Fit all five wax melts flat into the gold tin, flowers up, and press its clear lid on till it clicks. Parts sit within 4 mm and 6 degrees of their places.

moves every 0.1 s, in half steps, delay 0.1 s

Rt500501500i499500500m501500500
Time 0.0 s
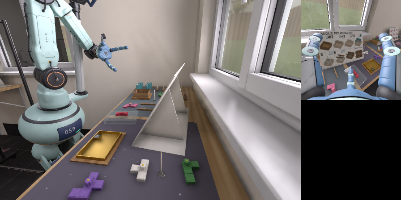C519 R451495441574507433437539433142t500418647i571541647m429541647e380429426

R500506496504502503500t500512500i490494500m510494500
R499516489506506508500
R497530481512512514500t500510499i491495499m509495499
R495542473518516518500t500507499i491495499m509495499
R490552472525520523500t500506500i490495500m510495500
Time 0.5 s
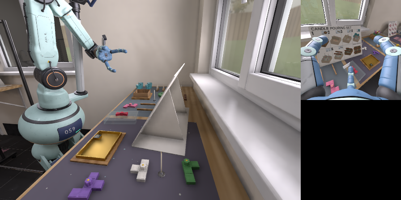C519 R450501437568519429428538442119t500432646i558534647m442534647e380429426

R485560472531522525500t500506500i490494500m510494500
R484562477535524524500t500506500i489494500m511494500
R481562485540526524500t500507500i490494500m510494500
R482558496542526521500t500508500i490494500m510494500
R482556505543526518500t500508500i490494500m510494500
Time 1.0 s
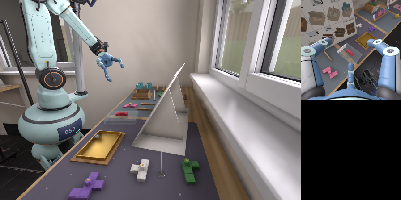C519 R445519432543556429410535473088t500443647i543525647m457525647e377429423

R484552513547526516500t500509500i490494500m510494500
R488546520548526513500t500509500i490494500m510494500
R497538529548526509500t500511500i490494500m510494500
R505532536547526505500t500512500i489494500m511494500
R513526538548526502500t500512500i490495500m510494500
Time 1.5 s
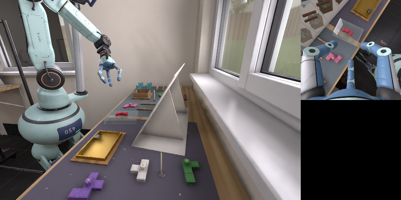C519 R442531438522584450405529507059t500456647i530517647m471517647e375428423

R523520540547528500500t500512500i495497500m505497500
R535516541546530497500t500512500i497498500m503498500
R544514540545530495500t500502499i496497498m505497498
R552516536541532497500t500510496i484491493m516491493
R562524528536532499500t500504499i495497498m505497498
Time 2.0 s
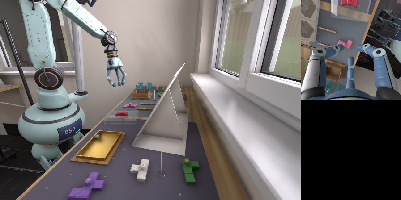C519 R452538451514598487414518548030t500472645i518510645m483510645e378429425

R559540521527528504500t500513496i488493494m512493494
R544554511517522511500t500499503i508505504m491505504
R525556505510512515500
R510544502503506514500t500495503
R500528500500502509500
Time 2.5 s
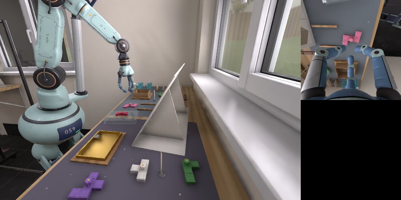C519 R462550455504600501423503563029t500476647i518511646m481511646e394432430

R498518501498500505500
R500510500499500503500
R500504500
hold
hold
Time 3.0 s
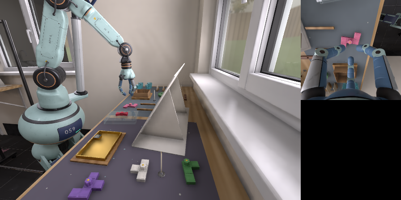C519 R462553455500600500423500564033t500475647i521512647m479512647e399434431

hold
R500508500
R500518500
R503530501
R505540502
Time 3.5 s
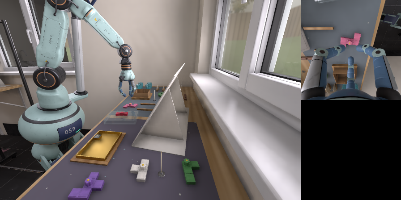C519 R462556455500600500423500564033t500475647i521512647m479512647e400435432

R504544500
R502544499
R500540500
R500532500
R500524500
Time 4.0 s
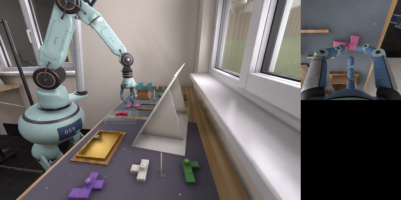C519 R463567455500600500423500564033t500475647i521512647m479512647e408438434

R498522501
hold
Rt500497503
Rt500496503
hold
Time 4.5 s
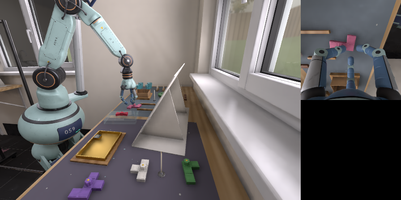C519 R464568454502600499423502564031t500478645i521512647m479512647e409439434

R496518502t500495504
R496508502
R498494501503498505500t500494504
R504476498
R511458494
R520456492501496502500t500502499
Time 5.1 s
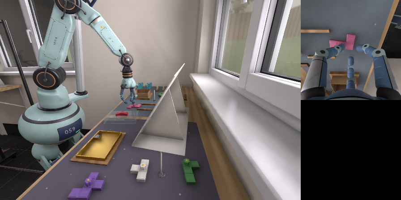C519 R464565454501600500423501563035t500473649i521512647m479512647e408438433

R528466488t500503498
R526482489500496500500
R519492493500498500500
R510498497
R504500498
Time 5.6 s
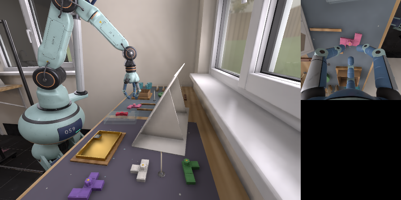C519 R469558452500600500421500561033t500475647i521512647m479512647e406437432

hold
hold
hold
R500508500
R500520500
R500532500
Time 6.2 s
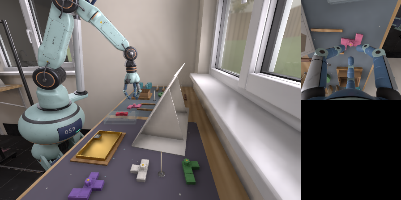C519 R470559452500600500421500561033t500475647i521512647m479512647e407438432

R500538500
R501538502
R501532502
R500526500
R500518500
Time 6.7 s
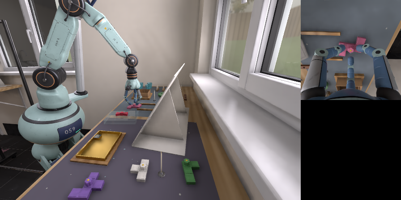C519 R470568452500600500421500561033t500475647i521512647m479512647e413441433

R500510500
hold
Ri501500500
hold
Rt500505500i496497500m504498500
Ri496498500
Rt500505500i496498500m505497500
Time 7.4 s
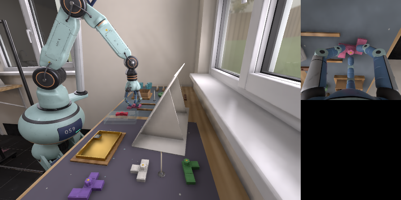C519 R470570452500600500421500561032t500476647i521512646m479512647e414442434

Rt500505500i496498500m505497500
Rt500505500i496498500m505497500
Rt500505500i496497500m505497500
Rt500505500i496497500m505497500
R500500500t500501500i496497500m505497500
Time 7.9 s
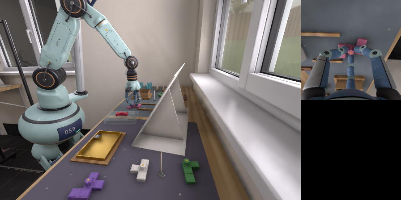C519 R470570452500600500421500561016t500484647i514509646m486508647e414442434

R500494500t500503498i496498498m504497497
R500484500t500508495i491494494m510494493
R500470500t500514493i485492490m516492489
R500460500i485491490m516491490
R500456500
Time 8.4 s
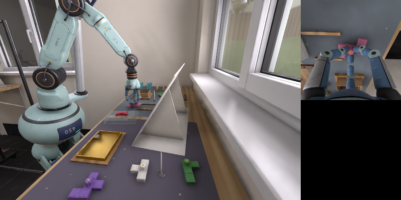C519 R470566452500600500421500561013t500486646i513507646m488506646e412441433

R500458500i485491491
R500468500
R500478500
R500490500
hold
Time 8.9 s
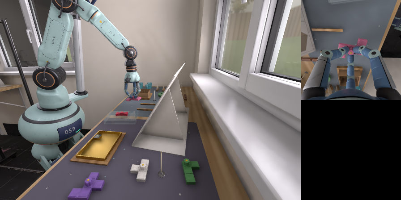C519 R470556452500600500421500561012t500486646i513508646m488506646e406437432

hold
R497488486499502498500
R491478469500506496500
R483476446501512488500
R478482428501522481500
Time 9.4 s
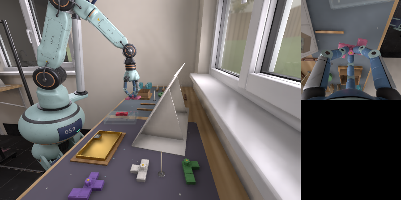C519 R469554449502600500422501563012t500486646i513508646m488506646e403436431

R476488420501532477500
R475492418501540472500
R475494418503546471500
R475496418502548474500
R477498417502548478500
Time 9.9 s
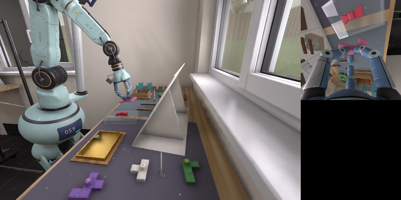C519 R463551425526596498452515587012t500486646i513508646m488506646e382429426

R476498415503548485500
R476498411503550494500
R477500408506550499500
R480502409508550507500
R482502413510548515500
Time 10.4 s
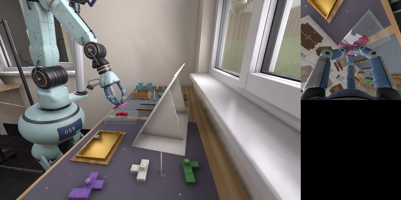C519 R457550404532594489493514599012t500486646i513508646m488506646e378429426

R481504415513548520500
R481508415516546523500
R482514413517544525500
R483520412515540524500
R485532424510528520500
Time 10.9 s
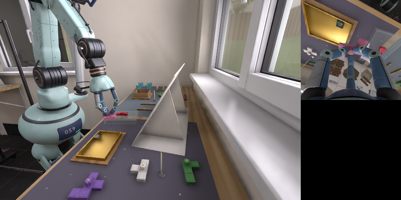C519 R451552380511599493534503594012t500486646i512508646m488506646e389432420

R487540441506516512500
R492538468
R497532490
R500522500498500501500i486490492m516493491
R500512500
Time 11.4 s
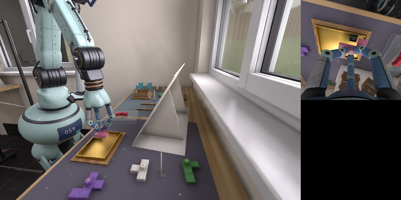C519 R448562367500600498547501588012t500486646i512508646m488506646e401438409

hold
hold
hold
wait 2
R503502501503502501500
R505504502
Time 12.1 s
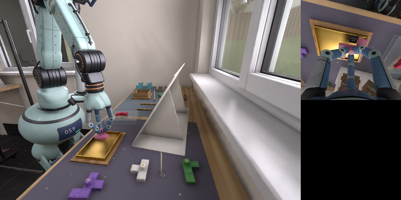C519 R448563367500600498547502588012t500486646i513507646m489507646e401439409

R504506500501502502500
R504508500
R503508501i485491491m515491491
R501510502
R500510500
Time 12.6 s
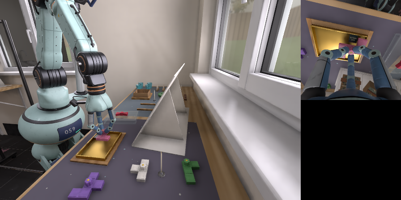C519 R449565368499600499548502588012t500486646i513508646m489507646e403440408

R500508500
R500510500
R498510501
R498510501
R496506500
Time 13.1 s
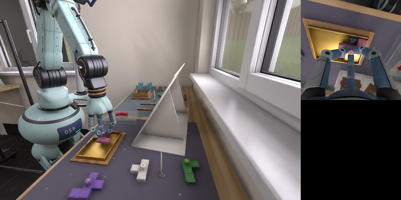C519 R449568368499600499548501588012t500486646i513507646m489506646e404441407

R496504500
R498504501
hold
R500502500
hold
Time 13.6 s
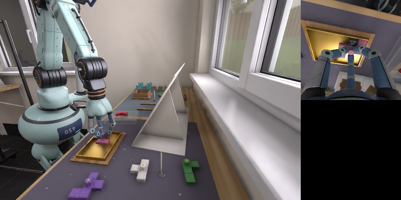C519 R448569368499600499548501588012t500486646i513507646m489506646e404441406

hold
Rt500509496i489493494m512494494
R500498500t500503499i496498498m504498498
Rt500499500i501501500m499501500
R500494500t500497500i503502500m497502500
R500478500t500495500i504502500m496502500
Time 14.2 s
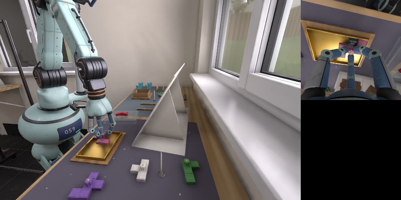C519 R448569368499600499548501588015t500485647i514508646m487507647e404441406

R500460496t500490500i508505500m491505500
R502446478496504493500t500493500i506503500m493504500
R504438455490506485500
R506450429479510477500
R510468411474514473500
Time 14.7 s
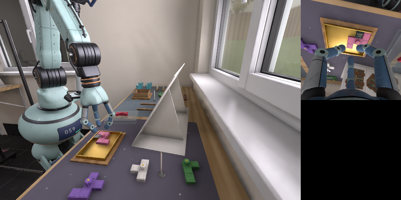C519 R449556361507600493551502586032t500476647i521512646m479512646e398437410

R513484396484516481500
R515494386495516496500
R518500387512516510500
R517504394524516519500
R515508408524512519500
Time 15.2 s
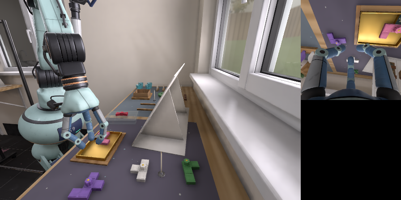C519 R453553332510599489563502577033t500476647i521512646m479512646e401442400

R512512424517508516500
R505516450509504509500
R504518473
R502514487
R501510497
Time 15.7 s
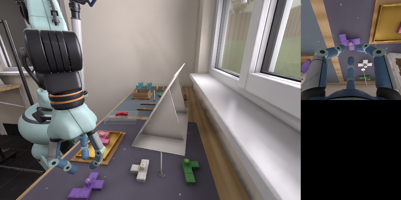C519 R455557318500600500567500574033t500476647i521512646m479512646e409457383

R500506500
hold
hold
hold
R500510500
R501520502
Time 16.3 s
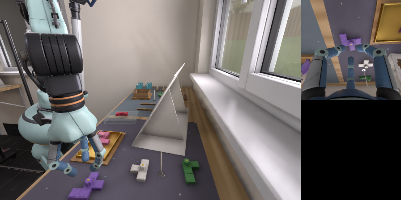C519 R455558317500600500567500574033t500476647i521512646m479512646e410458382

R501532502501500502500
R501540502
R501540502
R499536503
R500526500
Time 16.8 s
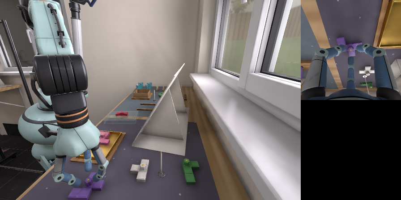C519 R455567318499600500567500574033t500476647i522512646m479512646e412461380

R500520500
hold
hold
Rt500505500i497498500m503498500
R500502500
Rt500505500m504498500
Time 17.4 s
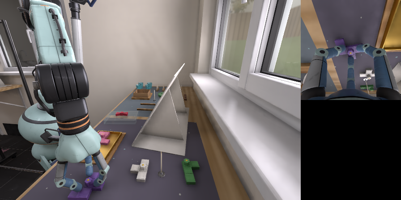C519 R455570318500600500567500574030t500478647i520512646m480512646e412463379

Rt500505500i497498500m504498500
Rt500505500i497498500
Rt500505500i497498500m504498500
Rt500505500i497498500m504498500
Rt500499500i497498500
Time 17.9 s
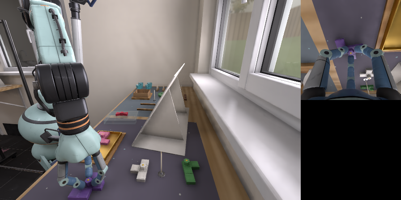C519 R455570318500600500567500574019t500485646i516509646m485509646e412463379

Ri497498500m499500500
Ri496498501
Rt500501500i500501500m500499500
R500502500t500505498i495498497m507496497
R500500500t500510495i490494493m513493493
R500492500t500513494i485492491m517491491
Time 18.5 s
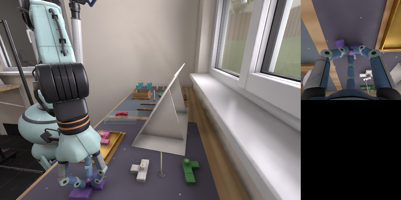C519 R455570318500600500567500574014t500486646i513507646m486508646e412463379

R500482500
R500470500t500511495m515491492
R500460500
R500454500m515490491
R500458500
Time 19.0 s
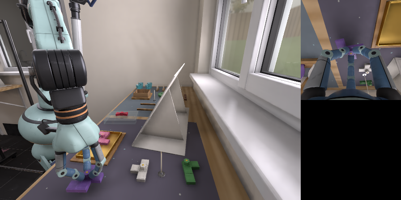C519 R455563318500600500567500574012t500487646i512506645m487508646e411460381

R500468500
R500480500
R500490500
hold
hold
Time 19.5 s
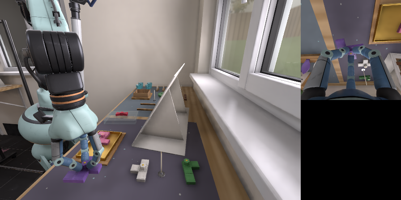C519 R455557318500600500567500574012t500487646i512506645m487508646e410457383

hold
R496494513499506498500
R492488527496514497500
R492486536495526496500
R490492541495540494500
R490496541494552492500
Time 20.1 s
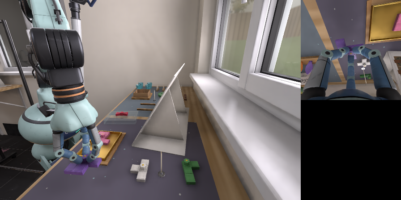C519 R454555323502600498575500566012t500487646i512506645m487508646e407452387

R490498541494558492500
R488498542495560491500
R490498541498560492500i487494493
R490500541501560493500
R490500541503560494500
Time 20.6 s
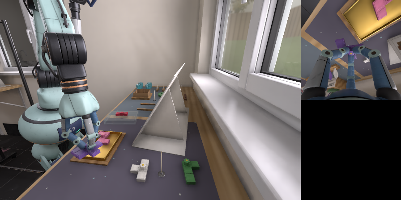C519 R451554334506599490598496519012t500487646i512506645m487508646e403444398

R490500541506560495500
R490502541508560498500
R492504540510560502500
R491506539508560503500
R491510539509560504500
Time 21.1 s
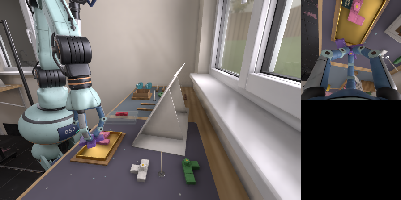C519 R449555345503600493593494463012t500487646i512507645m487508646e400440403

R491514539508556507500
R493526535507546505500
R495536530505534504500
R495534516504518503500
R498528505
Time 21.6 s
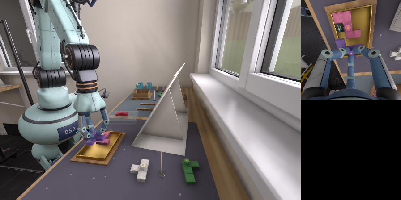C519 R446560355496600498566501425012t500487646i512507645m487508646e402441404

R498520501
R500512500
hold
hold
Rm516491490
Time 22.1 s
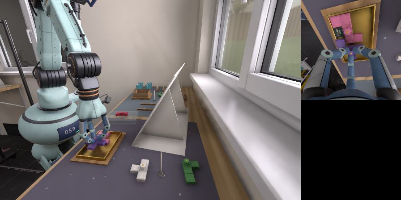C519 R446565356496600499564502423012t500487646i512507645m487508646e404443402

hold
hold
R502500499498500501500
R502502499499500503500
R500504500
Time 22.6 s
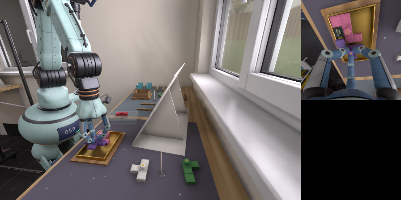C519 R446565356495600499564502423012t500487646i512507645m487508646e405443402

R500506500
R500506500
R500508500
R500510500
R501510502
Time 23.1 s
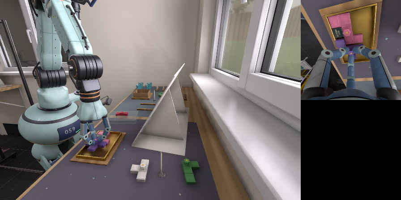C519 R446567356495600499564503423012t500487646i512507645m487508646e405443401

R499508503
R500506504
R501506502
R501504502
Rt501511494i487495494m516490490
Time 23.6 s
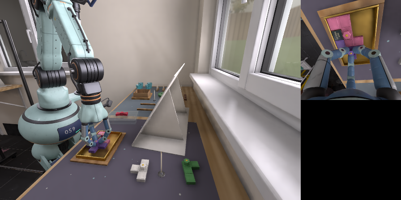C519 R446569356495600499564503423012t500487646i512507645m487508646e406444401

R500502500
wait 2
R500500500t501508496i490496496m512493493
Rt500503499i497499499m504497498
R500498500t500499500i501500500m499500500
R500494500t500497500i503502500m497501500
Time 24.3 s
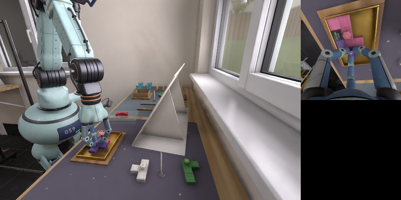C519 R446569357495600499564503423013t500486646i512507646m486508646e406444401

R500478500t500495500i504502500m496502500
R500460500497498499500t500490500i508505500m493504500
R501440502495488494500t500492500i506504501
R505428504491476487500m496502500
R516426505484466479500
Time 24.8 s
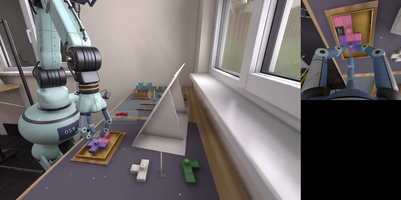C519 R447557357500600495571496430032t500476646i520512646m479512646e399438408

R529434508478462475500
R543458509478466475500
R550484510479472477500
R545498508483482480500
R532500506490492485500i501500500
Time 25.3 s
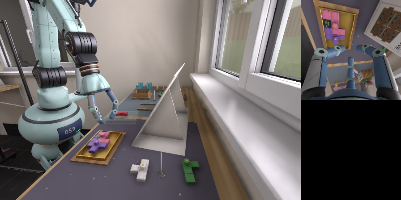C519 R458547359525595479584468455032t500476646i520512646m479512646e391433416

R517498502495498491500
hold
hold
hold
B503496500
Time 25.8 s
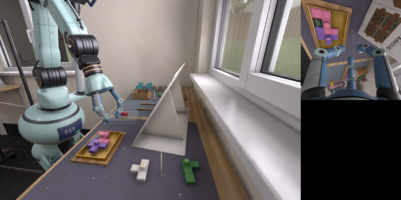C519 R461547359529593477583464457033t500476646i521512646m479512646e391433417

B509489500
R501502497 B516481500
B521475500
B524471500
B526468500
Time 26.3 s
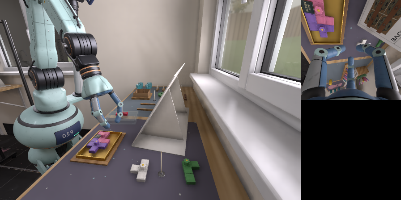C519 R463547348529593477583464457033t500476646i521512646m479512646e393433408

B526468500
B524471500
B520476500
B516481500
B510488500
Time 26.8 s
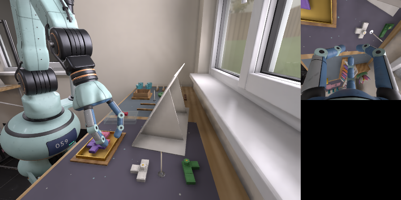C519 R468547327529593478583464457033t500476646i521512646m479512646e398433385

hold
hold
R502498504 B500500500
R515500503497498499500
R531504504496494497500
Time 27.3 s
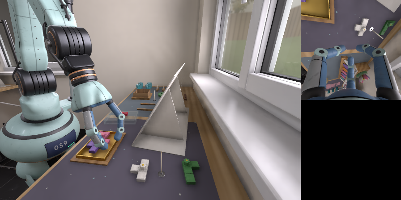C519 R470547325529593477583463457033t500476646i521512646m479512646e399433383

R544504511491484496500
R552506513488476495500
R557510511497472508500
R558514508510472524500
R551518507518476535500
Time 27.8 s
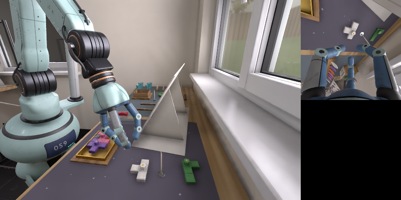C519 R484549328528594482592468477033t500476646i521512646m479512646e408437379

R539520505521482541500
R526524502520486535500
R518526500516490526500
R509524500508494516500
R504520500505498509500
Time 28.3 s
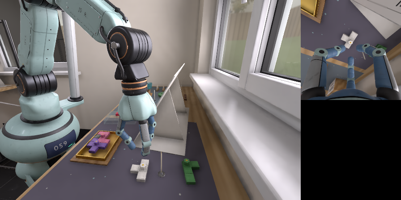C519 R490555329502600498599497485033t500476646i521512646m479512646e422448371

R501514502
R500510500
hold
hold
R500500500
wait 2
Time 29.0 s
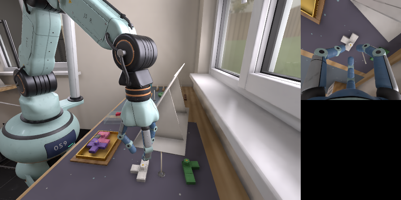C519 R490558330500600500599500486033t500476646i521512646m479512646e425451369

R500508500
R499518498
R499530498
R501536497
R501538497500498500500
R499532498
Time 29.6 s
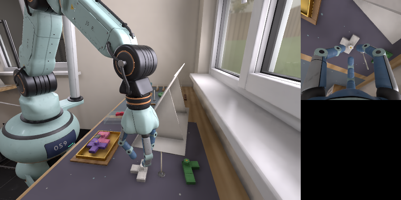C519 R490564329500600500599500486033t500476646i521512646m479512646e427453368

R500526500
R498518501
R500510500
R500502500
hold
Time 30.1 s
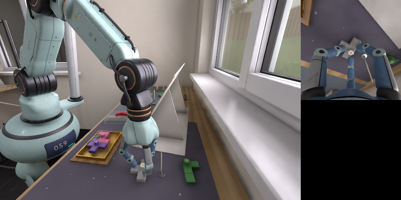C519 R490570329500600500599500487033t500476646i521512646m479512646e429456366

hold
R500502500t500504500i496498500m504498500
hold
Ri496498500
Rt500504500i496498500m504498500
Ri496498500m504498500
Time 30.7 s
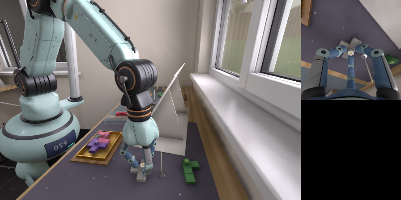C519 R490570329500600500599500487025t500479646i518510646m482510646e430456366

Rt500503500i496498500
Rt500504500i496498500m504498500
Ri496498500m504498500
Rt500504501i496498500m502499500
Rt500499500i498499499
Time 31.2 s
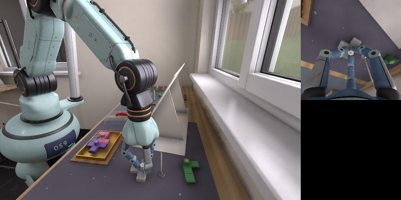C519 R490570329500600500599500487015t500484646i513507647m486508647e429456366

Rt500504498i493496496m508495496
Rt500509495i487492492m514492492
R500500500t500509496i489494494m512493493
R500492500t500508496m511494494
R500480500
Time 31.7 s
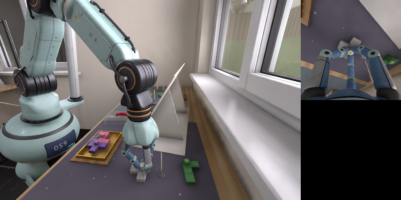C519 R490570329500600500599500487013t500485646i512506646m487507646e429455366

R500468500
R500460500
R500458500
R499460498
R499468498
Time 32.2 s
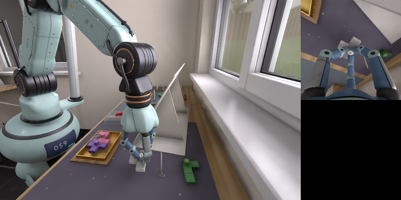C519 R490559329500600500599500487012t500485646i512506646m487507646e426451369

R500478500
hold
R500498500
R500500500
hold
R497498499
R485494497499500498500
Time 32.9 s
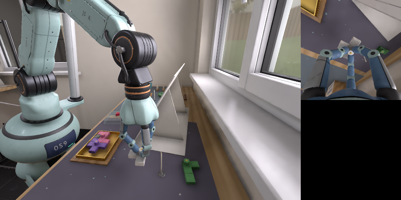C519 R490556329500600500599500487012t500485646i512506646m487507646e425450369

R465488493497502495500
R438486489491502487500
R417490492486502482500
R402494511486504482500
R397498536492506489500t500509495i487495493m512493493
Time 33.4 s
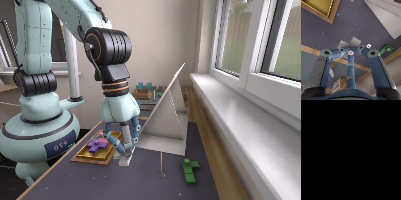C519 R477554327509599494598490486012t500485646i512506646m487507646e414442373

R417502566503506505500t500510495i486494492m513492492
R445510585515504519500t500511494i484493491m515491491
R468520582516502521500
R482526566511502517500
R491530539
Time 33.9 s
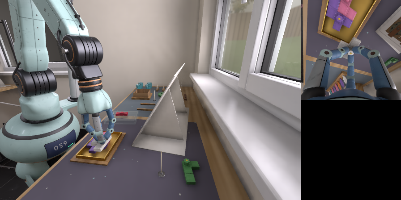C519 R458556344504600496598495481012t500486645i512506646m487507646e402434382

R498530514
R501520502
R500510500
R500504500
R500502500
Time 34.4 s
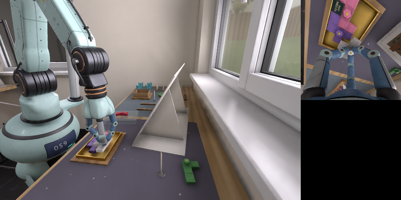C519 R457562349500600499598499481012t500486645i512506646m487507646e405436381

hold
hold
hold
R502502499502500499500
R501504497
R501506497
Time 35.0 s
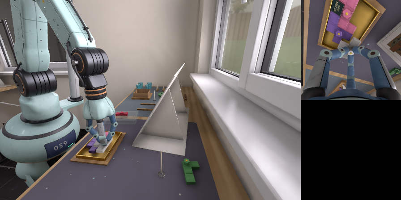C519 R457563349501600499598499481012t500486645i512506646m487507646e406436381

R501508497
R502514499
R500516500
R500514500
R500510500
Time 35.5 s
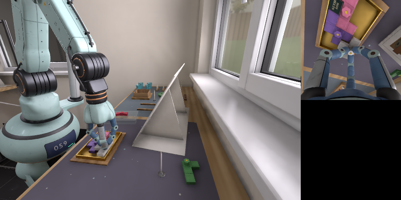C519 R457566348501600499598499481012t500486645i512506646m487507646e408437380

R500510500
R500510500
R500510500
R500508500
hold
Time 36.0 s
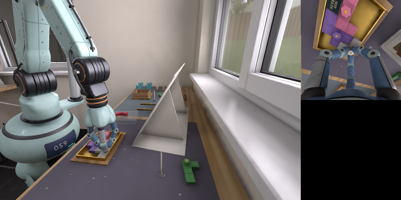C519 R457569348501600499598499481012t500486645i512506646m487507646e410438378

R500504500
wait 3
Rt500505498i492497496m508495496
R500500500t500501500i499500500m501500500
R500498500t500498500i502501500m498501500
R500496500t500496500i503502500m497502500
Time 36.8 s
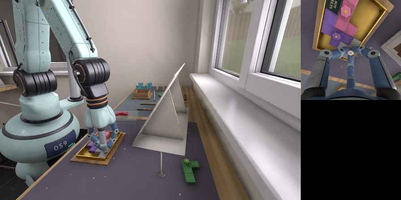C519 R457569348501600499598499481014t500485646i513507646m486508647e410438378

R500482500t500491500i508505500m493504500
R502466499t500491500i508505500m493504500
R510446493t500495500
R521432484t500498501
R538426473500502500500
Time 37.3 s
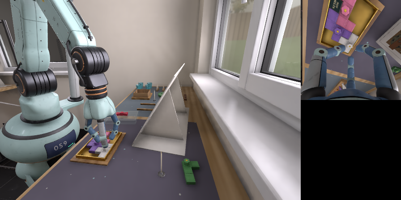C519 R459560347501600499598499481033t500476646i521512646m479512647e406436381

R553424463502508499500
R563428460502514499500
R571434459502520499500
R576440460504524500500
R582446462504524500500
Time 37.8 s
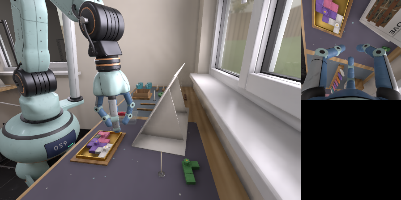C519 R475540337501600501595499469034t500475647i522512646m478512647e407437380

R586452466504524498500
R591456471504526498500
R595464475502526499500
R599476478502524499500
R595492484504522498500
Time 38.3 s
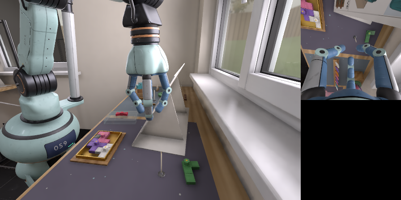C519 R498528329502600504585500448034t500475647i522512646m478512647e421447372

R592506490504522498500
R582524498502518499500
R573542505502514499500
R557556509502510499500
R538564512501506497500
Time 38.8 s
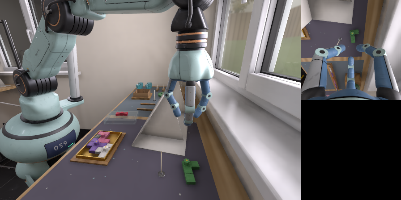C519 R521535329502600506575503434034t500475647i522512646m478512647e442471364

R516568514
R498568514
R489566510
R486560507
R491544505
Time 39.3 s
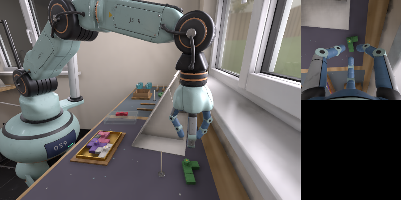C519 R522553332503600506574502433034t500475647i522512646m478512647e443472365

R496530502
R498518501
R500510500
R500504500
hold
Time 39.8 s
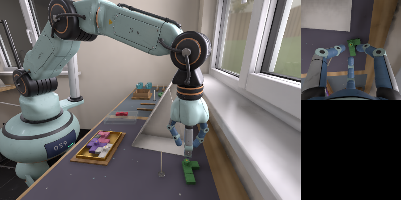C519 R521558332503600506574501433034t500475647i522512646m478512647e443472365

hold
R500508500
R500520500
R500532500
R502538499
R500538500
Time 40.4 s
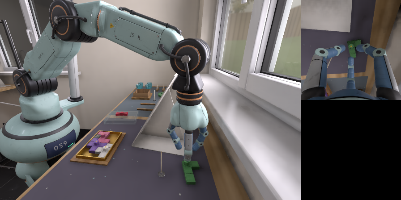C519 R521562332503600506574501433034t500475647i522512646m478512647e444473365

R501534502
R501528502
R501520502
R500510500
hold
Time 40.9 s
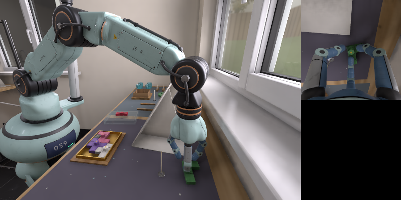C519 R522570332503600506574502433034t500475647i522512646m478512646e446477364

hold
Rt500506500i496498501m503498501
R501500502
Rt500506500i496498500m504498501
Rt500506500i494497500m505498500
Rt500506500i494497500m505498500
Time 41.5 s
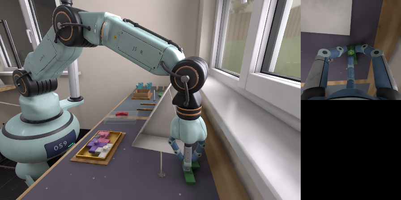C519 R522570332503600506574501433025t500481647i518511647m481510647e446477364

Rt500506500i495497500m505497500
Rt500506500i494497499m504497500
Rt500500499i498499499m502499500
Rt500506497i493495496m506496497
Rt500511494i487492492m512493493
Rt500515492i483490489m516491489
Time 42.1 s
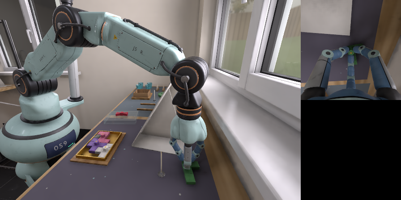C519 R522570332503600506574501433013t500486647i513507647m486508647e446477364

Rm516491490
Rt500513493
hold
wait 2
R499490498
R499480498
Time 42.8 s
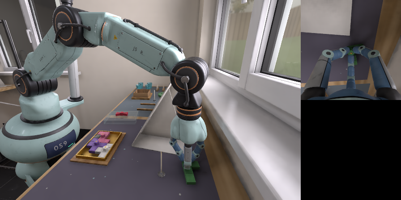C519 R522570333503600506574502433012t500488646i512507646m487508646e446477364

R499468498
R498460496
R498458496501500502500
R499460498
R499468498
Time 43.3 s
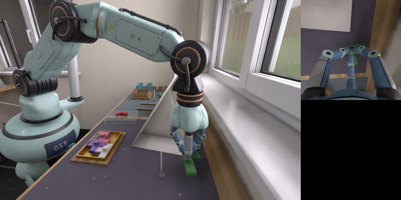C519 R521560332503600506574502433012t500488646i512507646m487508646e444474365

R499480498
R499490498
hold
hold
hold
R496498484
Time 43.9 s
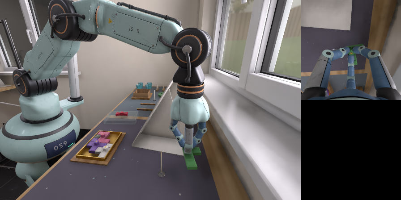C519 R521556331503600506574502433012t500488646i512507646m487508646e443472365

R490492464
R484488443
R475484427500498500500
R460478419500492500500
R445474420498484501500
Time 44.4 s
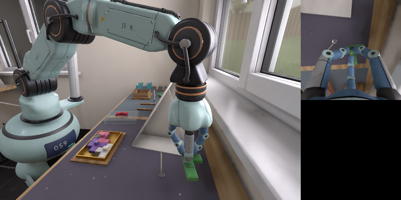C519 R516553318503600507575502434012t500488646i512507646m487508646e441475357

R427472443497474499500
R415472470497464499500
R408474496498458501500
R409478511498454501500
R411480524498454501500
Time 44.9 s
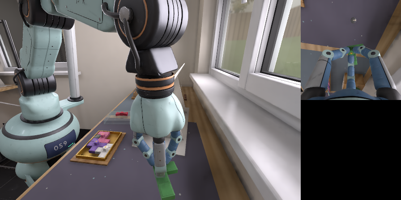C519 R497547308502600506590501456012t500488646i512507646m487508646e430462357

R411482533499454503500
R415486540499454503500
R419490544499456503500
R422496554499454503500
R425500559500454504500
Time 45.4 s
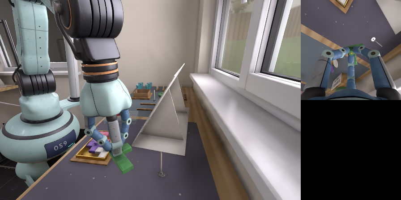C519 R472542318500600505600500503012t500488646i512507646m487508646e412442370

R430506561500456504500
R433514562501454502500i484491491m515490491
R430522561501454502500
R431526558502456504500
R431536558502460504500
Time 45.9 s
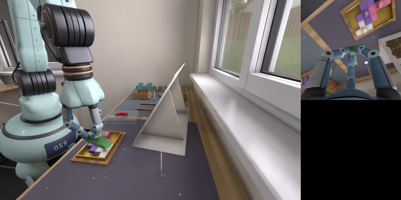C519 R454545333497600504591501541012t500488646i512507646m487508646e401434380

R434548555501464502500
R447556541503476501500
R466562527503488501500
R484552513501494502500
R495536503
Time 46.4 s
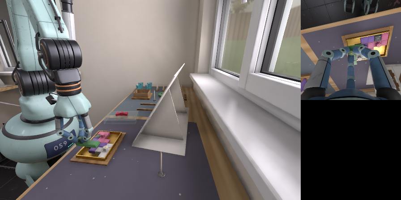C519 R439559345495600504577501564012t500488646i512507646m487508646e398432383

R500520500
R500512500
hold
hold
R500500500
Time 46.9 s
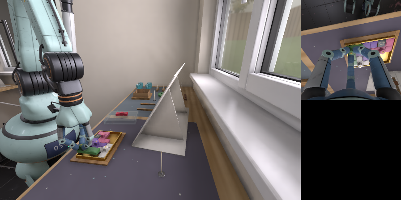C519 R438565346494600504576502565012t500488646i512507646m487508646e401434381

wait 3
R501500497499500498500
R500502496500500496500
R501504497
R500506500
R500508500
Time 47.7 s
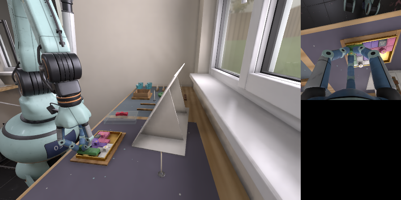C519 R438565345496600504576500565012t500488646i512507646m487508646e401434380

R500510500
R500510500
R500510500
R500510500
R500508500
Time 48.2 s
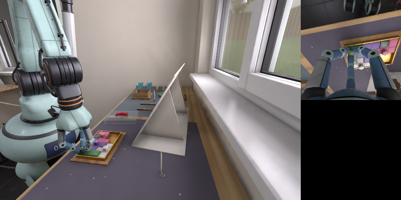C519 R438568345496600504576500565012t500488646i512507646m487508646e403435379

R500504500i484492491m516490490
R500502500
R500502500
R502504499
hold
hold
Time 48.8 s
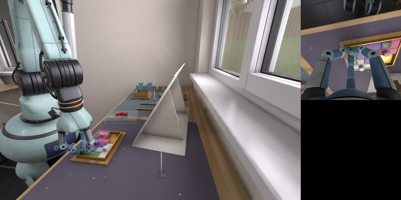C519 R438569345496600504576500565012t500488646i512508646m487508646e403435378

R500502500t500509496i488493494m512492493
R500500500t500503499i496498498m504497498
Rt500499500i501500500m499500500
R500496500t500497500i503502500m498501500
R500480500t500495500i504502500m496502500
R501462502500502500500t500489500i509505500m491505500
R505440506495508496500i507504500m493504500
R512422514493514490500t500494500i505502500m497502500
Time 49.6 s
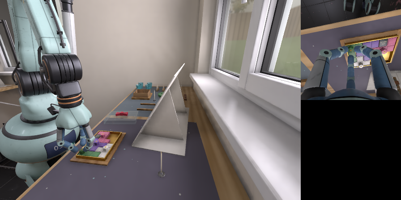C519 R438564345496600504576500564023t500482646i517510647m482510646e400434381

R521420527489524483500
R532430540488534477500
R540446547490538472500
R546458553495540469500
R550468557502542470500
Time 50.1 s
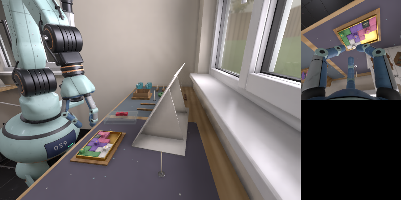C519 R446545353513599492590491544033t500476647i522512647m479512646e382428396

R554478560508542473500
R557486563514542479500
R564490566519544485500
R565496568523544488500
R565500568523542488500
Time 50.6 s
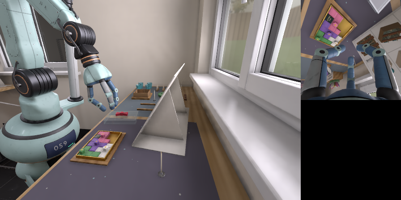C519 R463539372530595490595470499033t500476647i522512647m479512646e377427395

R562500567524542490500
R562500567525542492500
R565502568523542492500
R565502568521540493500
R562502567520532494500
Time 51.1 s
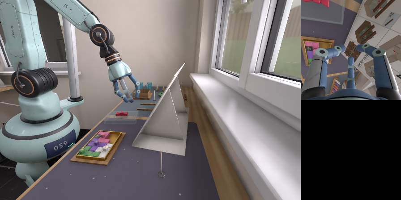C519 R478539388535594495585467460033t500476647i522512647m479512646e386428392

R557502563516520496500
R546502548512510498500
R533502533508504498500
R515502517
hold
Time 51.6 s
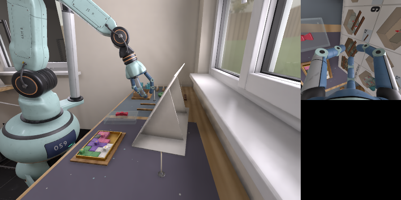C519 R492539402536593500575471441033t500476647i522512647m479512646e397431393

hold
hold
hold
B499502500
B498505500
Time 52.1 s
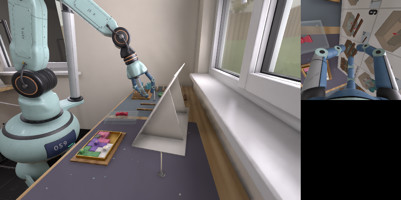C519 R492539403537593501575471441033t500476647i522512647m479512646e398431393

B497509500
B495513500
B494517500
B492520500
B491523500
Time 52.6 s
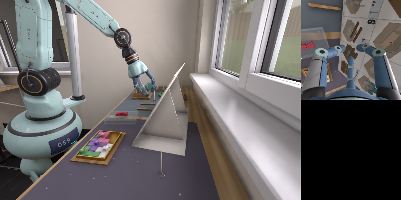C519 R493539411537593501575471441033t500476647i522512647m479512646e398431401

B490526500
B489528500
B488530500
B488533500
B487535500
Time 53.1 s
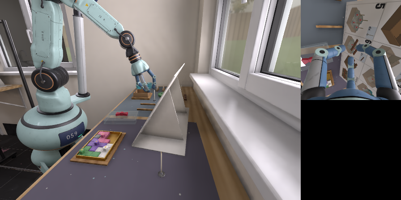C519 R494539426537593501575471441033t500476647i522512647m479512646e400431414

B486537500
B485538500
B486538500
B486538500
B486538500
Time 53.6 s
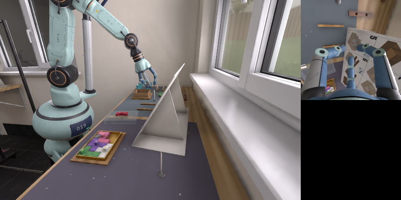C519 R497539448537593501575470441033t500476647i522512647m479512646e402431436

B485537500
B485537500
B486536500
B487535500
B488533500
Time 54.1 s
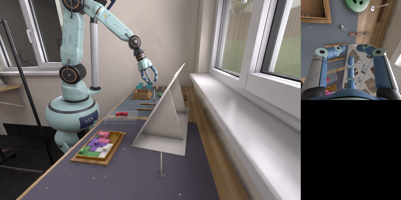C519 R499539470537593501575470441033t500476647i522512647m479512646e404431458

B488531500
B489528500
B490526500
B492523500
B493519500
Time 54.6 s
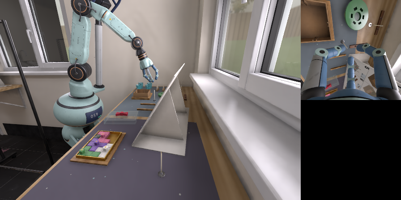C519 R501539488537593501575470441033t500476647i522512647m479512646e406431478

B494516500
B495512500
B496509500
B498505500
hold
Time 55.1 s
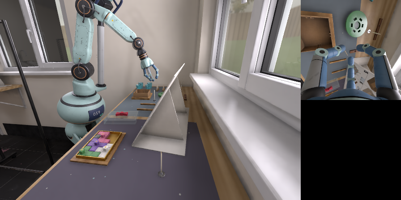C519 R501539495537593501575470441033t500476647i522512647m479512646e407431484

hold
hold
hold
R515500515500502500500
R529500530504506498500
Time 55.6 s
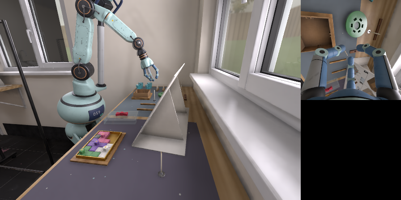C519 R502539495537593501575470441033t500476647i522512647m479512646e407431484

R544502545509516495500
R553502554514526493500
R559506562520534492500
R560508563527540491500
R562510562527540500500
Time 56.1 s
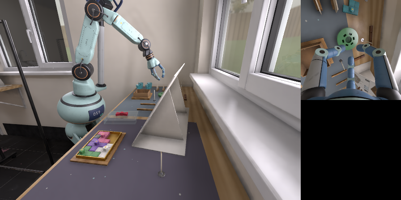C519 R517540510543590504554477419033t500476647i522512647m479512646e420436488

R561512561525540509500
R562516558519540524500
R557520554512538536500
R554526551506538542500
R549534547502536542500
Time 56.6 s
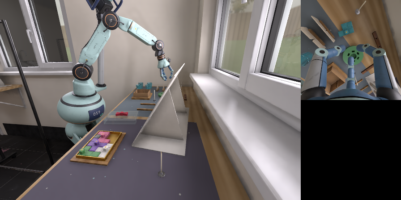C519 R531545524524597504526498403033t500476647i522512647m479512646e437446496

R539542536497528533500
R530546527497520524500
R518540518498510514500
R508532507498504505500
R503520501
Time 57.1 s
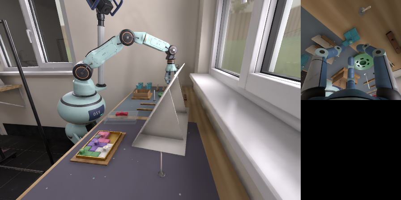C519 R538557532499600500506500400033t500476647i522512647m479512646e458470506

R500510500
hold
R500502500
hold
hold
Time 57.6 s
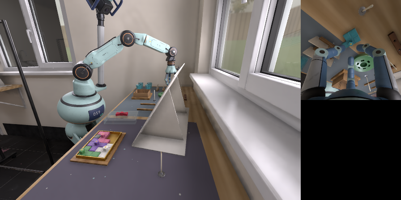C519 R538558532500600500506500400033t500476647i522512647m479512646e458471506

hold
R500508500
R500518500
R500532500
R500540500
R500540500502498499500
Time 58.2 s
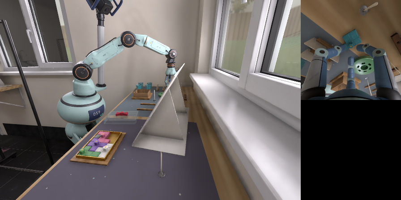C519 R538563532500600500506500400033t500476647i522512647m479512646e459472507

R500534500
R500526500
R500520500
hold
hold
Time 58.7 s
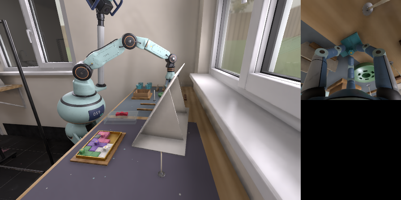C519 R538570532500600500507500400033t500476646i521512646m479512646e461475507

hold
Rt500505500i496498500m504498500
R500500500
Rt500505500i496498500m504498500
Rt500505500i496498500m504498500
Rt500505500i496498500m504498500
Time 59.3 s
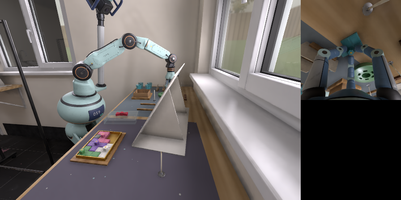C519 R538570532500600500507500400024t500481646i518510646m483510646e461475507

Rt500505500i496498500m504497500
Rt500505500i496498500m504497500
Rt500499500i496497500m499500500
Rt500503498i497498498m503498498
Rt500508496i491495495m510494495
Rt500511495i489494494m512493494
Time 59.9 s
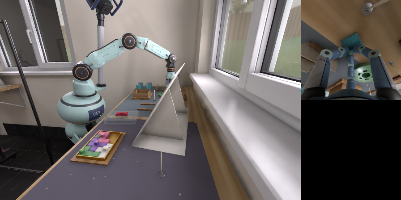C519 R538570532500600500507500400015t500485646i513508646m486508646e461475507

hold
R500498500
R500490500
R500480500i491493494
R500470500
R500460500
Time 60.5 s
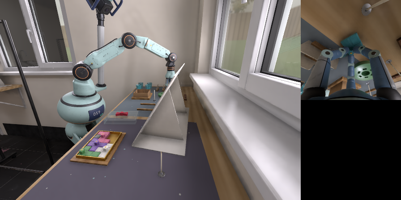C519 R538568532500600500507500400013t500486646i512507646m488508646e460474507

R500456500
R500458500
R500468500
R500478500i491494495m509493495
R500490500
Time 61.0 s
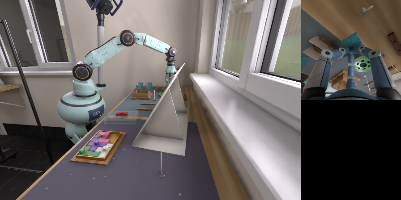C519 R538557532501600500507500400013t500486646i513507646m488508646e458470506

hold
hold
R493496481
R484490461500500496500
R477482438502496487500
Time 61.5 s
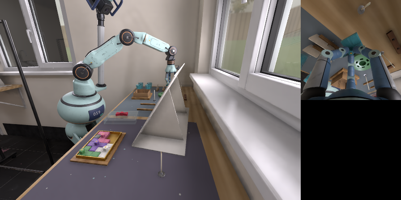C519 R537556530501600500507500400013t500486646i513507646m487508646e457469505

R470478421502492478500
R464476408500486470500i490493495m510492494
R461474403499482467500
R460472401493476470500t500510495i489492494m512491493
R461474403487472475500t500509496i491493495m510492494
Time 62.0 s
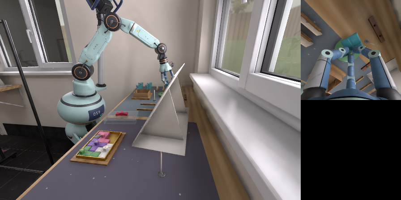C519 R529550507525597503519498402012t500486646i512507646m487507646e440449492

R463476402484468486500i491494495m509493495
R463476402482466496500
R461478403480466501500t500510495i490493494m511492494
R455480401477466503500t500512494i488492493m513491492
R452484403478466505500t500513493i487491491m514490491
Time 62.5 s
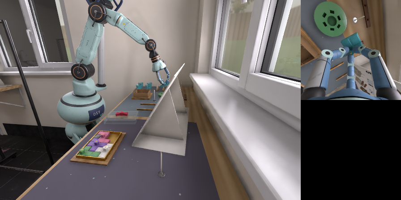C519 R517543477534594497550479416012t500486646i512507646m487507646e422437482

R452486403479466507500i487491492
R452488403479466507500
R452490403479464507500
R450492404480466508500
R450496404479466511500
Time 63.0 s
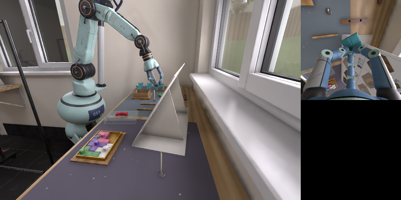C519 R505540453532594491573470439012t500486646i512507646m487507646e415434479

R450498404479466511500
R449500402480466510500
R451500402480466510500
R451502402480466513500
R449504402480464513500
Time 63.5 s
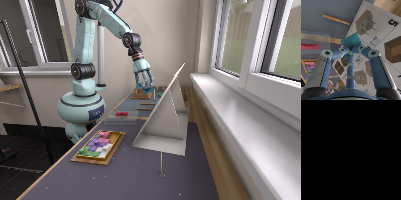C519 R492539426528595484591469472012t500486646i512506646m487507646e411434475

R449506402482464514500
R452508403482466514500
R453510405482468514500
R452512403487466518500
R452516403493466522500
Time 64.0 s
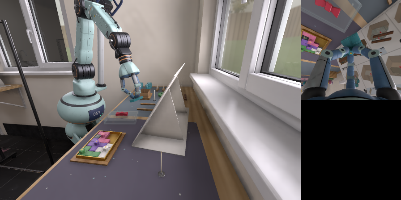C519 R478541400523595478597478508012t500486646i512506646m487507646e412435469

R454520402504470525500
R455524406512476528500
R456536408519480528500
R459546413522484525500
R469554433517490516500
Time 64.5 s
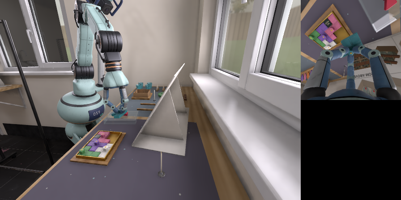C519 R465549374504600492595498531012t500486646i512506646m487507646e419447449

R479560455512496510500t500511495i490493494m512492493
R489550479t500509496i492495496m510494495
R496536493
R500520500
R501512502m510493494
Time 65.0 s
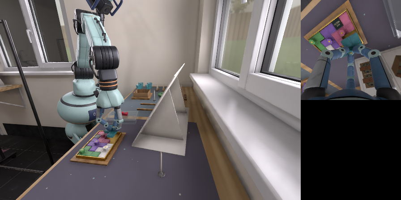C519 R460562366498600500594502534013t500486646i513506646m487507646e423460435

hold
hold
hold
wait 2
R499502498500498500500
R499504498503496501500
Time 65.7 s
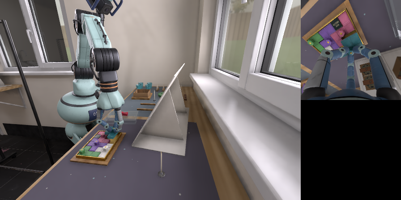C519 R460562366498600499594502535012t500486646i513506646m487507646e423460435

R499506498503496501500
R498508501
R498512501
R500516500
R500514500
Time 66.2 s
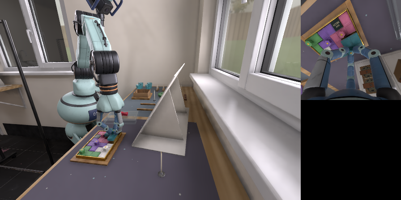C519 R460565366498600501593502537012t500486646i513506646m487507646e424461434

R500510500
R500510500
R500510500
R500510500
R499506498
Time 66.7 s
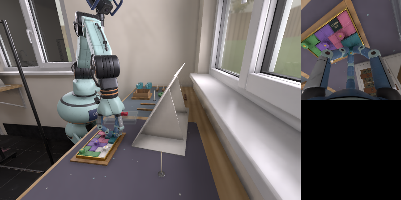C519 R460568366498600501593502537012t500486646i513506646m487507646e424463433

R499504498
R499504498
hold
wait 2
Rt500505498i496497498m505496497
Rt500501500i499500500m501500500
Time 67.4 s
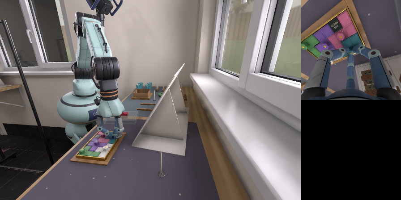C519 R460569366498600501593502537012t500486646i513506646m487507646e425463432

R502498499t500498500i502501500m498501500
R502494499t500496500i504502500m496502500
R500478500t500490500i508505500m492504500
R500462504500498500500t500491500m493504500
R500446522494490497500
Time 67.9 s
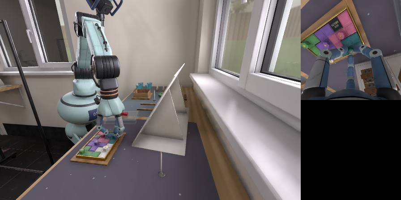C519 R460567366498600501593502537022t500481647i517509646m483509646e424462433

R500440543486482491500t500498500i502502500m498502500
R500450565479472486500
R502468582476464485500
R503484593483460493500
R503492596494458501500
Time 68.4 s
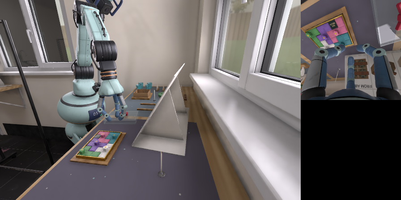C519 R461554379509599487584500555034t500475647i522512646m478512646e417445450

R506498594507458510500
R505500588518462518500
R507500578518468518500
R506500567516476514500
R504502552512488510500
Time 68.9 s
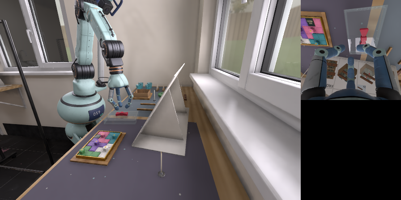C519 R462553403504600495559502581034t500475647i522513646m478513646e415439462

R501504533506496503500
R501506515
R500506504
R500504500
hold
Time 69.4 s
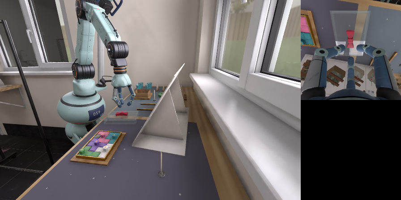C519 R462554411500600500554500584034t500475647i522513646m478513646e415438463

hold
R500510500t500494500i505503500m495503500
R502520499
R502532499
R502540499
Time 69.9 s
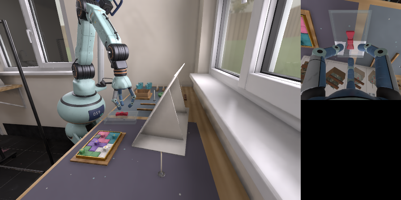C519 R462557411500600500554500584043t500470647i526515646m475515646e416439462

R502540499
R500534500
R501526502499500503500
R500518500
R500510500500500500500
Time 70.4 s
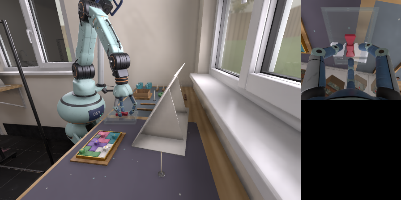C519 R463567411499600500554501584046t500469647i527515646m473515646e421443458

hold
hold
Rt500505500i497498501m503498501
R500502500
Rt500506500m504498500
Rt500505500i495497500m505497500
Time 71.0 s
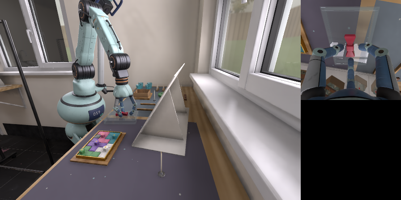C519 R463567411500600500554500584043t500473647i526515647m474515647e421443458

Rt500505500i494497500m506497500
Rt500505500m505497500
Rt500505500i494496500m505497500
Rt500500499i494496499m505497500
Ri493495499m501499500
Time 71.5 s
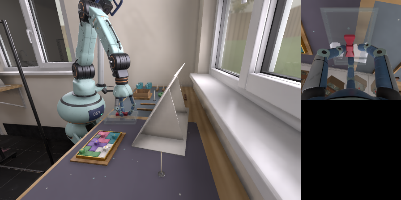C519 R462566412499600501554500584032t500479647i525515648m481511647e421443458

Rt500500499
Ri494496499
Rt500499500i494497499
hold
Ri495497500
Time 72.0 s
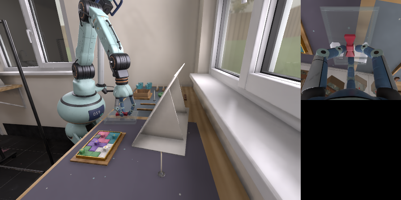C519 R463567411500600500554500584026t500478646i517510647m482511647e421443458

Ri496498500
Ri496498500
Rt500501500i498499499m502498499
Rt500509496i488493493m513492493
Rt500517493i479488486m522487487
Rt500519490i477486483m525486484
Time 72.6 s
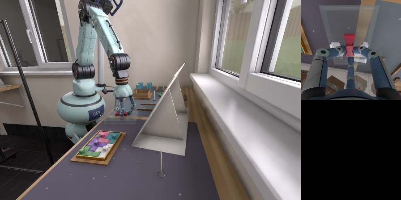C519 R463567411500600500554500584018t500479645i511507645m485509645e421443458

Rt500512495i485491491m515491492
Ri485491490
Rt500511495i484490490m515494492
Ri483490489m516494491
R500494500t500512494m517494491
R500484500i483489488
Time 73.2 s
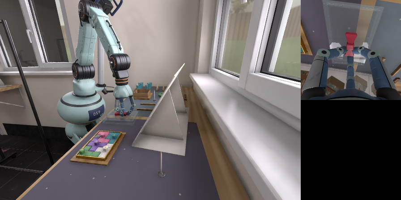C519 R463567411499600500554500584014t500482645i510506645m486507645e421443458

R500472500t500513494i482489488m518493490
R500462500
R500458500t500514493i481488487m519493489
R500458500
R500464500t500516492i479487485m521491488
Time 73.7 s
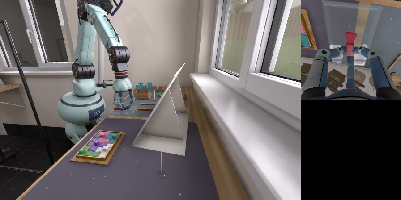C519 R463558411500600500554500584014t500482645i511506645m487507645e418440461

R500474500i478486484m522491487
R500486500
Rt500516491
hold
hold
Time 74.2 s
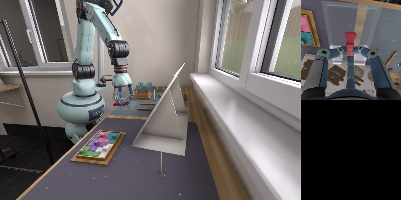C519 R463553411500600500554500584014t500482645i511506645m487507645e415438464

R498484492499502498500
R495470482496508497500
R490466464491518491500
R488472450488530486500
R484480443485542481500
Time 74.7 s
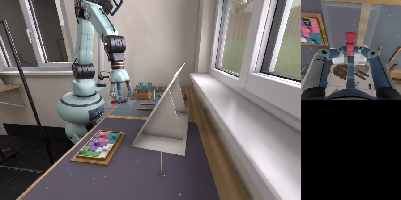C519 R461547406504600495562501579014t500482644i511506645m487507645e413437465

R484488443484548477500
R485492445483550475500
R484494443482552473500i478486483m521492487
R484496443486552473500
R485498440492552475500
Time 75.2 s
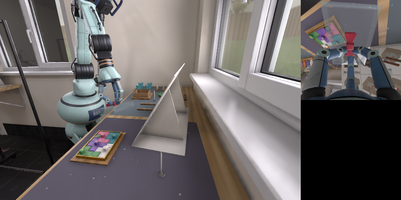C519 R458545389520595475590493543014t500482644i511506645m487507644e408435466

R485500436501554481500
R486500435512554489500
R487502437521552496500
R488506438528550501500
R488508438532550506500
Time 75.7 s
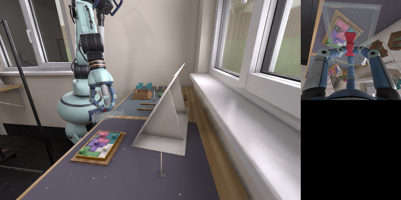C519 R454545372516595475598481493014t500482644i511506645m488507644e410439457

R490512438531550508500
R488522438530550509500
R488532443527546508500
R491544453520534508500
R494552467512522505500t501516491i477485482m520492488
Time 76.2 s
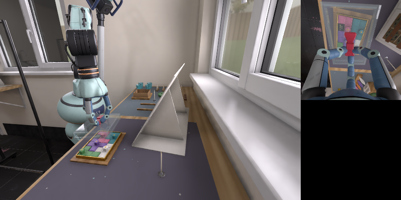C519 R450551357502600498585497448014t500482644i511506645m488507644e416455435

R498544483504510503500
R500532496
R501520502500500500500
R500510500
R500504500
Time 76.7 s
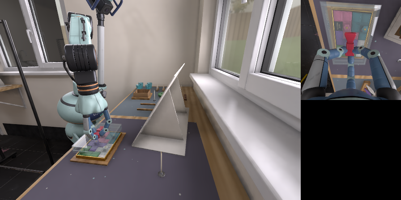C519 R449560354500600502581501442014t500482644i511506645m488507644e419464427

hold
hold
hold
hold
R499506498501502497500
R499510498500506496500
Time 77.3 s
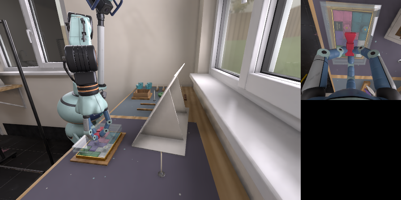C519 R450561354501600502581501441014t500482644i511506645m488507644e418464427

R499510498t501516492i477486482m519493489
R500506500501502497500
R500506500
R500506500
R500508500
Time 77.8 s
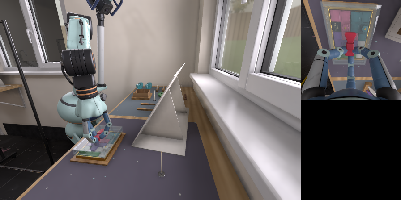C519 R450563354503600503580499439014t500482644i511506645m488508644e418465426

R500508500t501514493i479487484m516495491
R500506500t501510495i483489488m511497495
R500504500t501510495i482489487
Rt501510495i481488487
Rt501510495
Rt501510496
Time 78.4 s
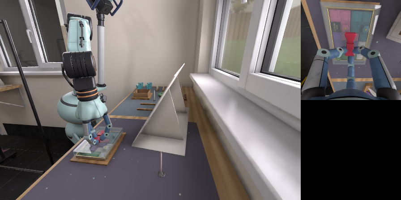C519 R450565354503600503580499439014t500482644i511506645m487508645e418465426

Rt501510495
R500502500t501510495
R500506500t501510495
R500512500t501511494i480487485m513497494
R500516500t501513493i478486483m515495492
R500520500t501515493i475485481m517494491
R501522502t501516492i477486482m518493490
R501522502i477487484m521488486
hold
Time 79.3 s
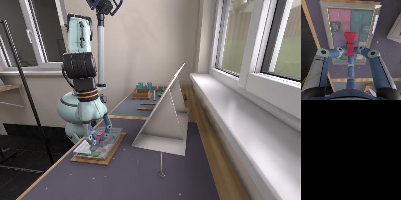C519 R450565353503600502580499440014t500482644i511506645m488507644e418466426

hold
R501516502
R501510502
R501502502
R499496503500500500500
R498492501
R500490500
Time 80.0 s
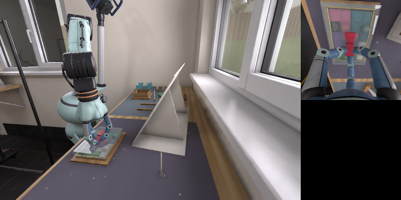C519 R450565354503600503580499440014t500482644i511506645m487507644e418465426

hold
hold
R500498500
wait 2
R500500500
R500504500
R500504500
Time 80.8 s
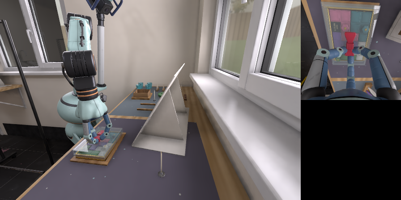C519 R450565354503600502580499440014t500482644i511506645m488507644e418465426

hold
R500500500
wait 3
Rt500509496i488493493m511494494
Rt500499500i499500500m501500500
R500496500t500498500i502501500m498501500
R501494502t500496500i503502500m497502500
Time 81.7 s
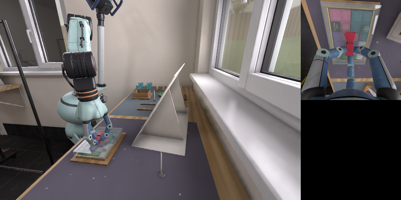C519 R450565354503600502580499440016t500481645i512506646m487507645e418465426

R499480503t500489501i513508500m490506500
R499466503t500486501i515509500m488507501
R499450503497500499500t500491502i511507501
R497440506491500496500t500499501m495503501
R490434519480500492500
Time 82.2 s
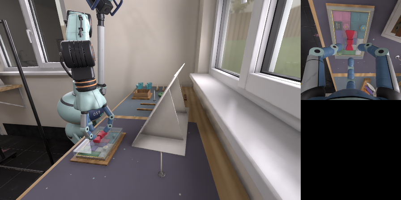C519 R449554354504600499580496440046t500467646i526515646m474515646e416459431

R482430534469500489500t500502500m499501501
R478436548463500485500
R473446557462500484500
R468454564466500486500
R465460570471502488500
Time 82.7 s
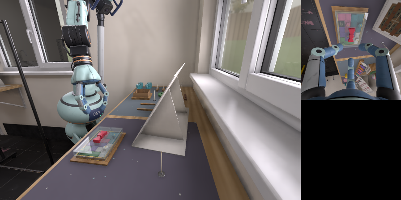C519 R443538366517593467577467446045t500469646i526515646m473515647e407437459

R465470568479502491500
R471478560488500495500
R477486543
R485492528500500500500
R494498514
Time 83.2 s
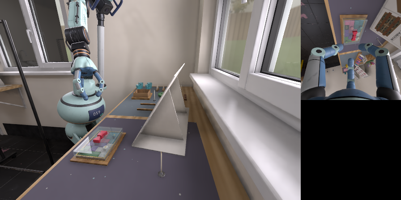C519 R436532380522588457575457450045t500469646i526515646m473515647e399430477

R497500504
hold
R500500500
hold
hold
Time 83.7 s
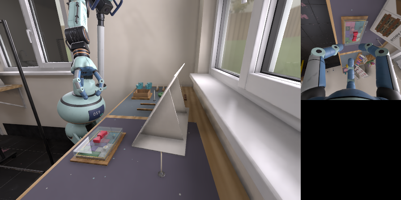C519 R436532381522588457575457450045t500469646i526515646m473515647e399430478

hold
hold
hold
hold
hold
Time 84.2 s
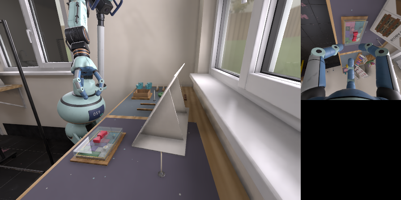C519 R436532381522588457575457450045t500469646i526515646m473515647e399430478

done
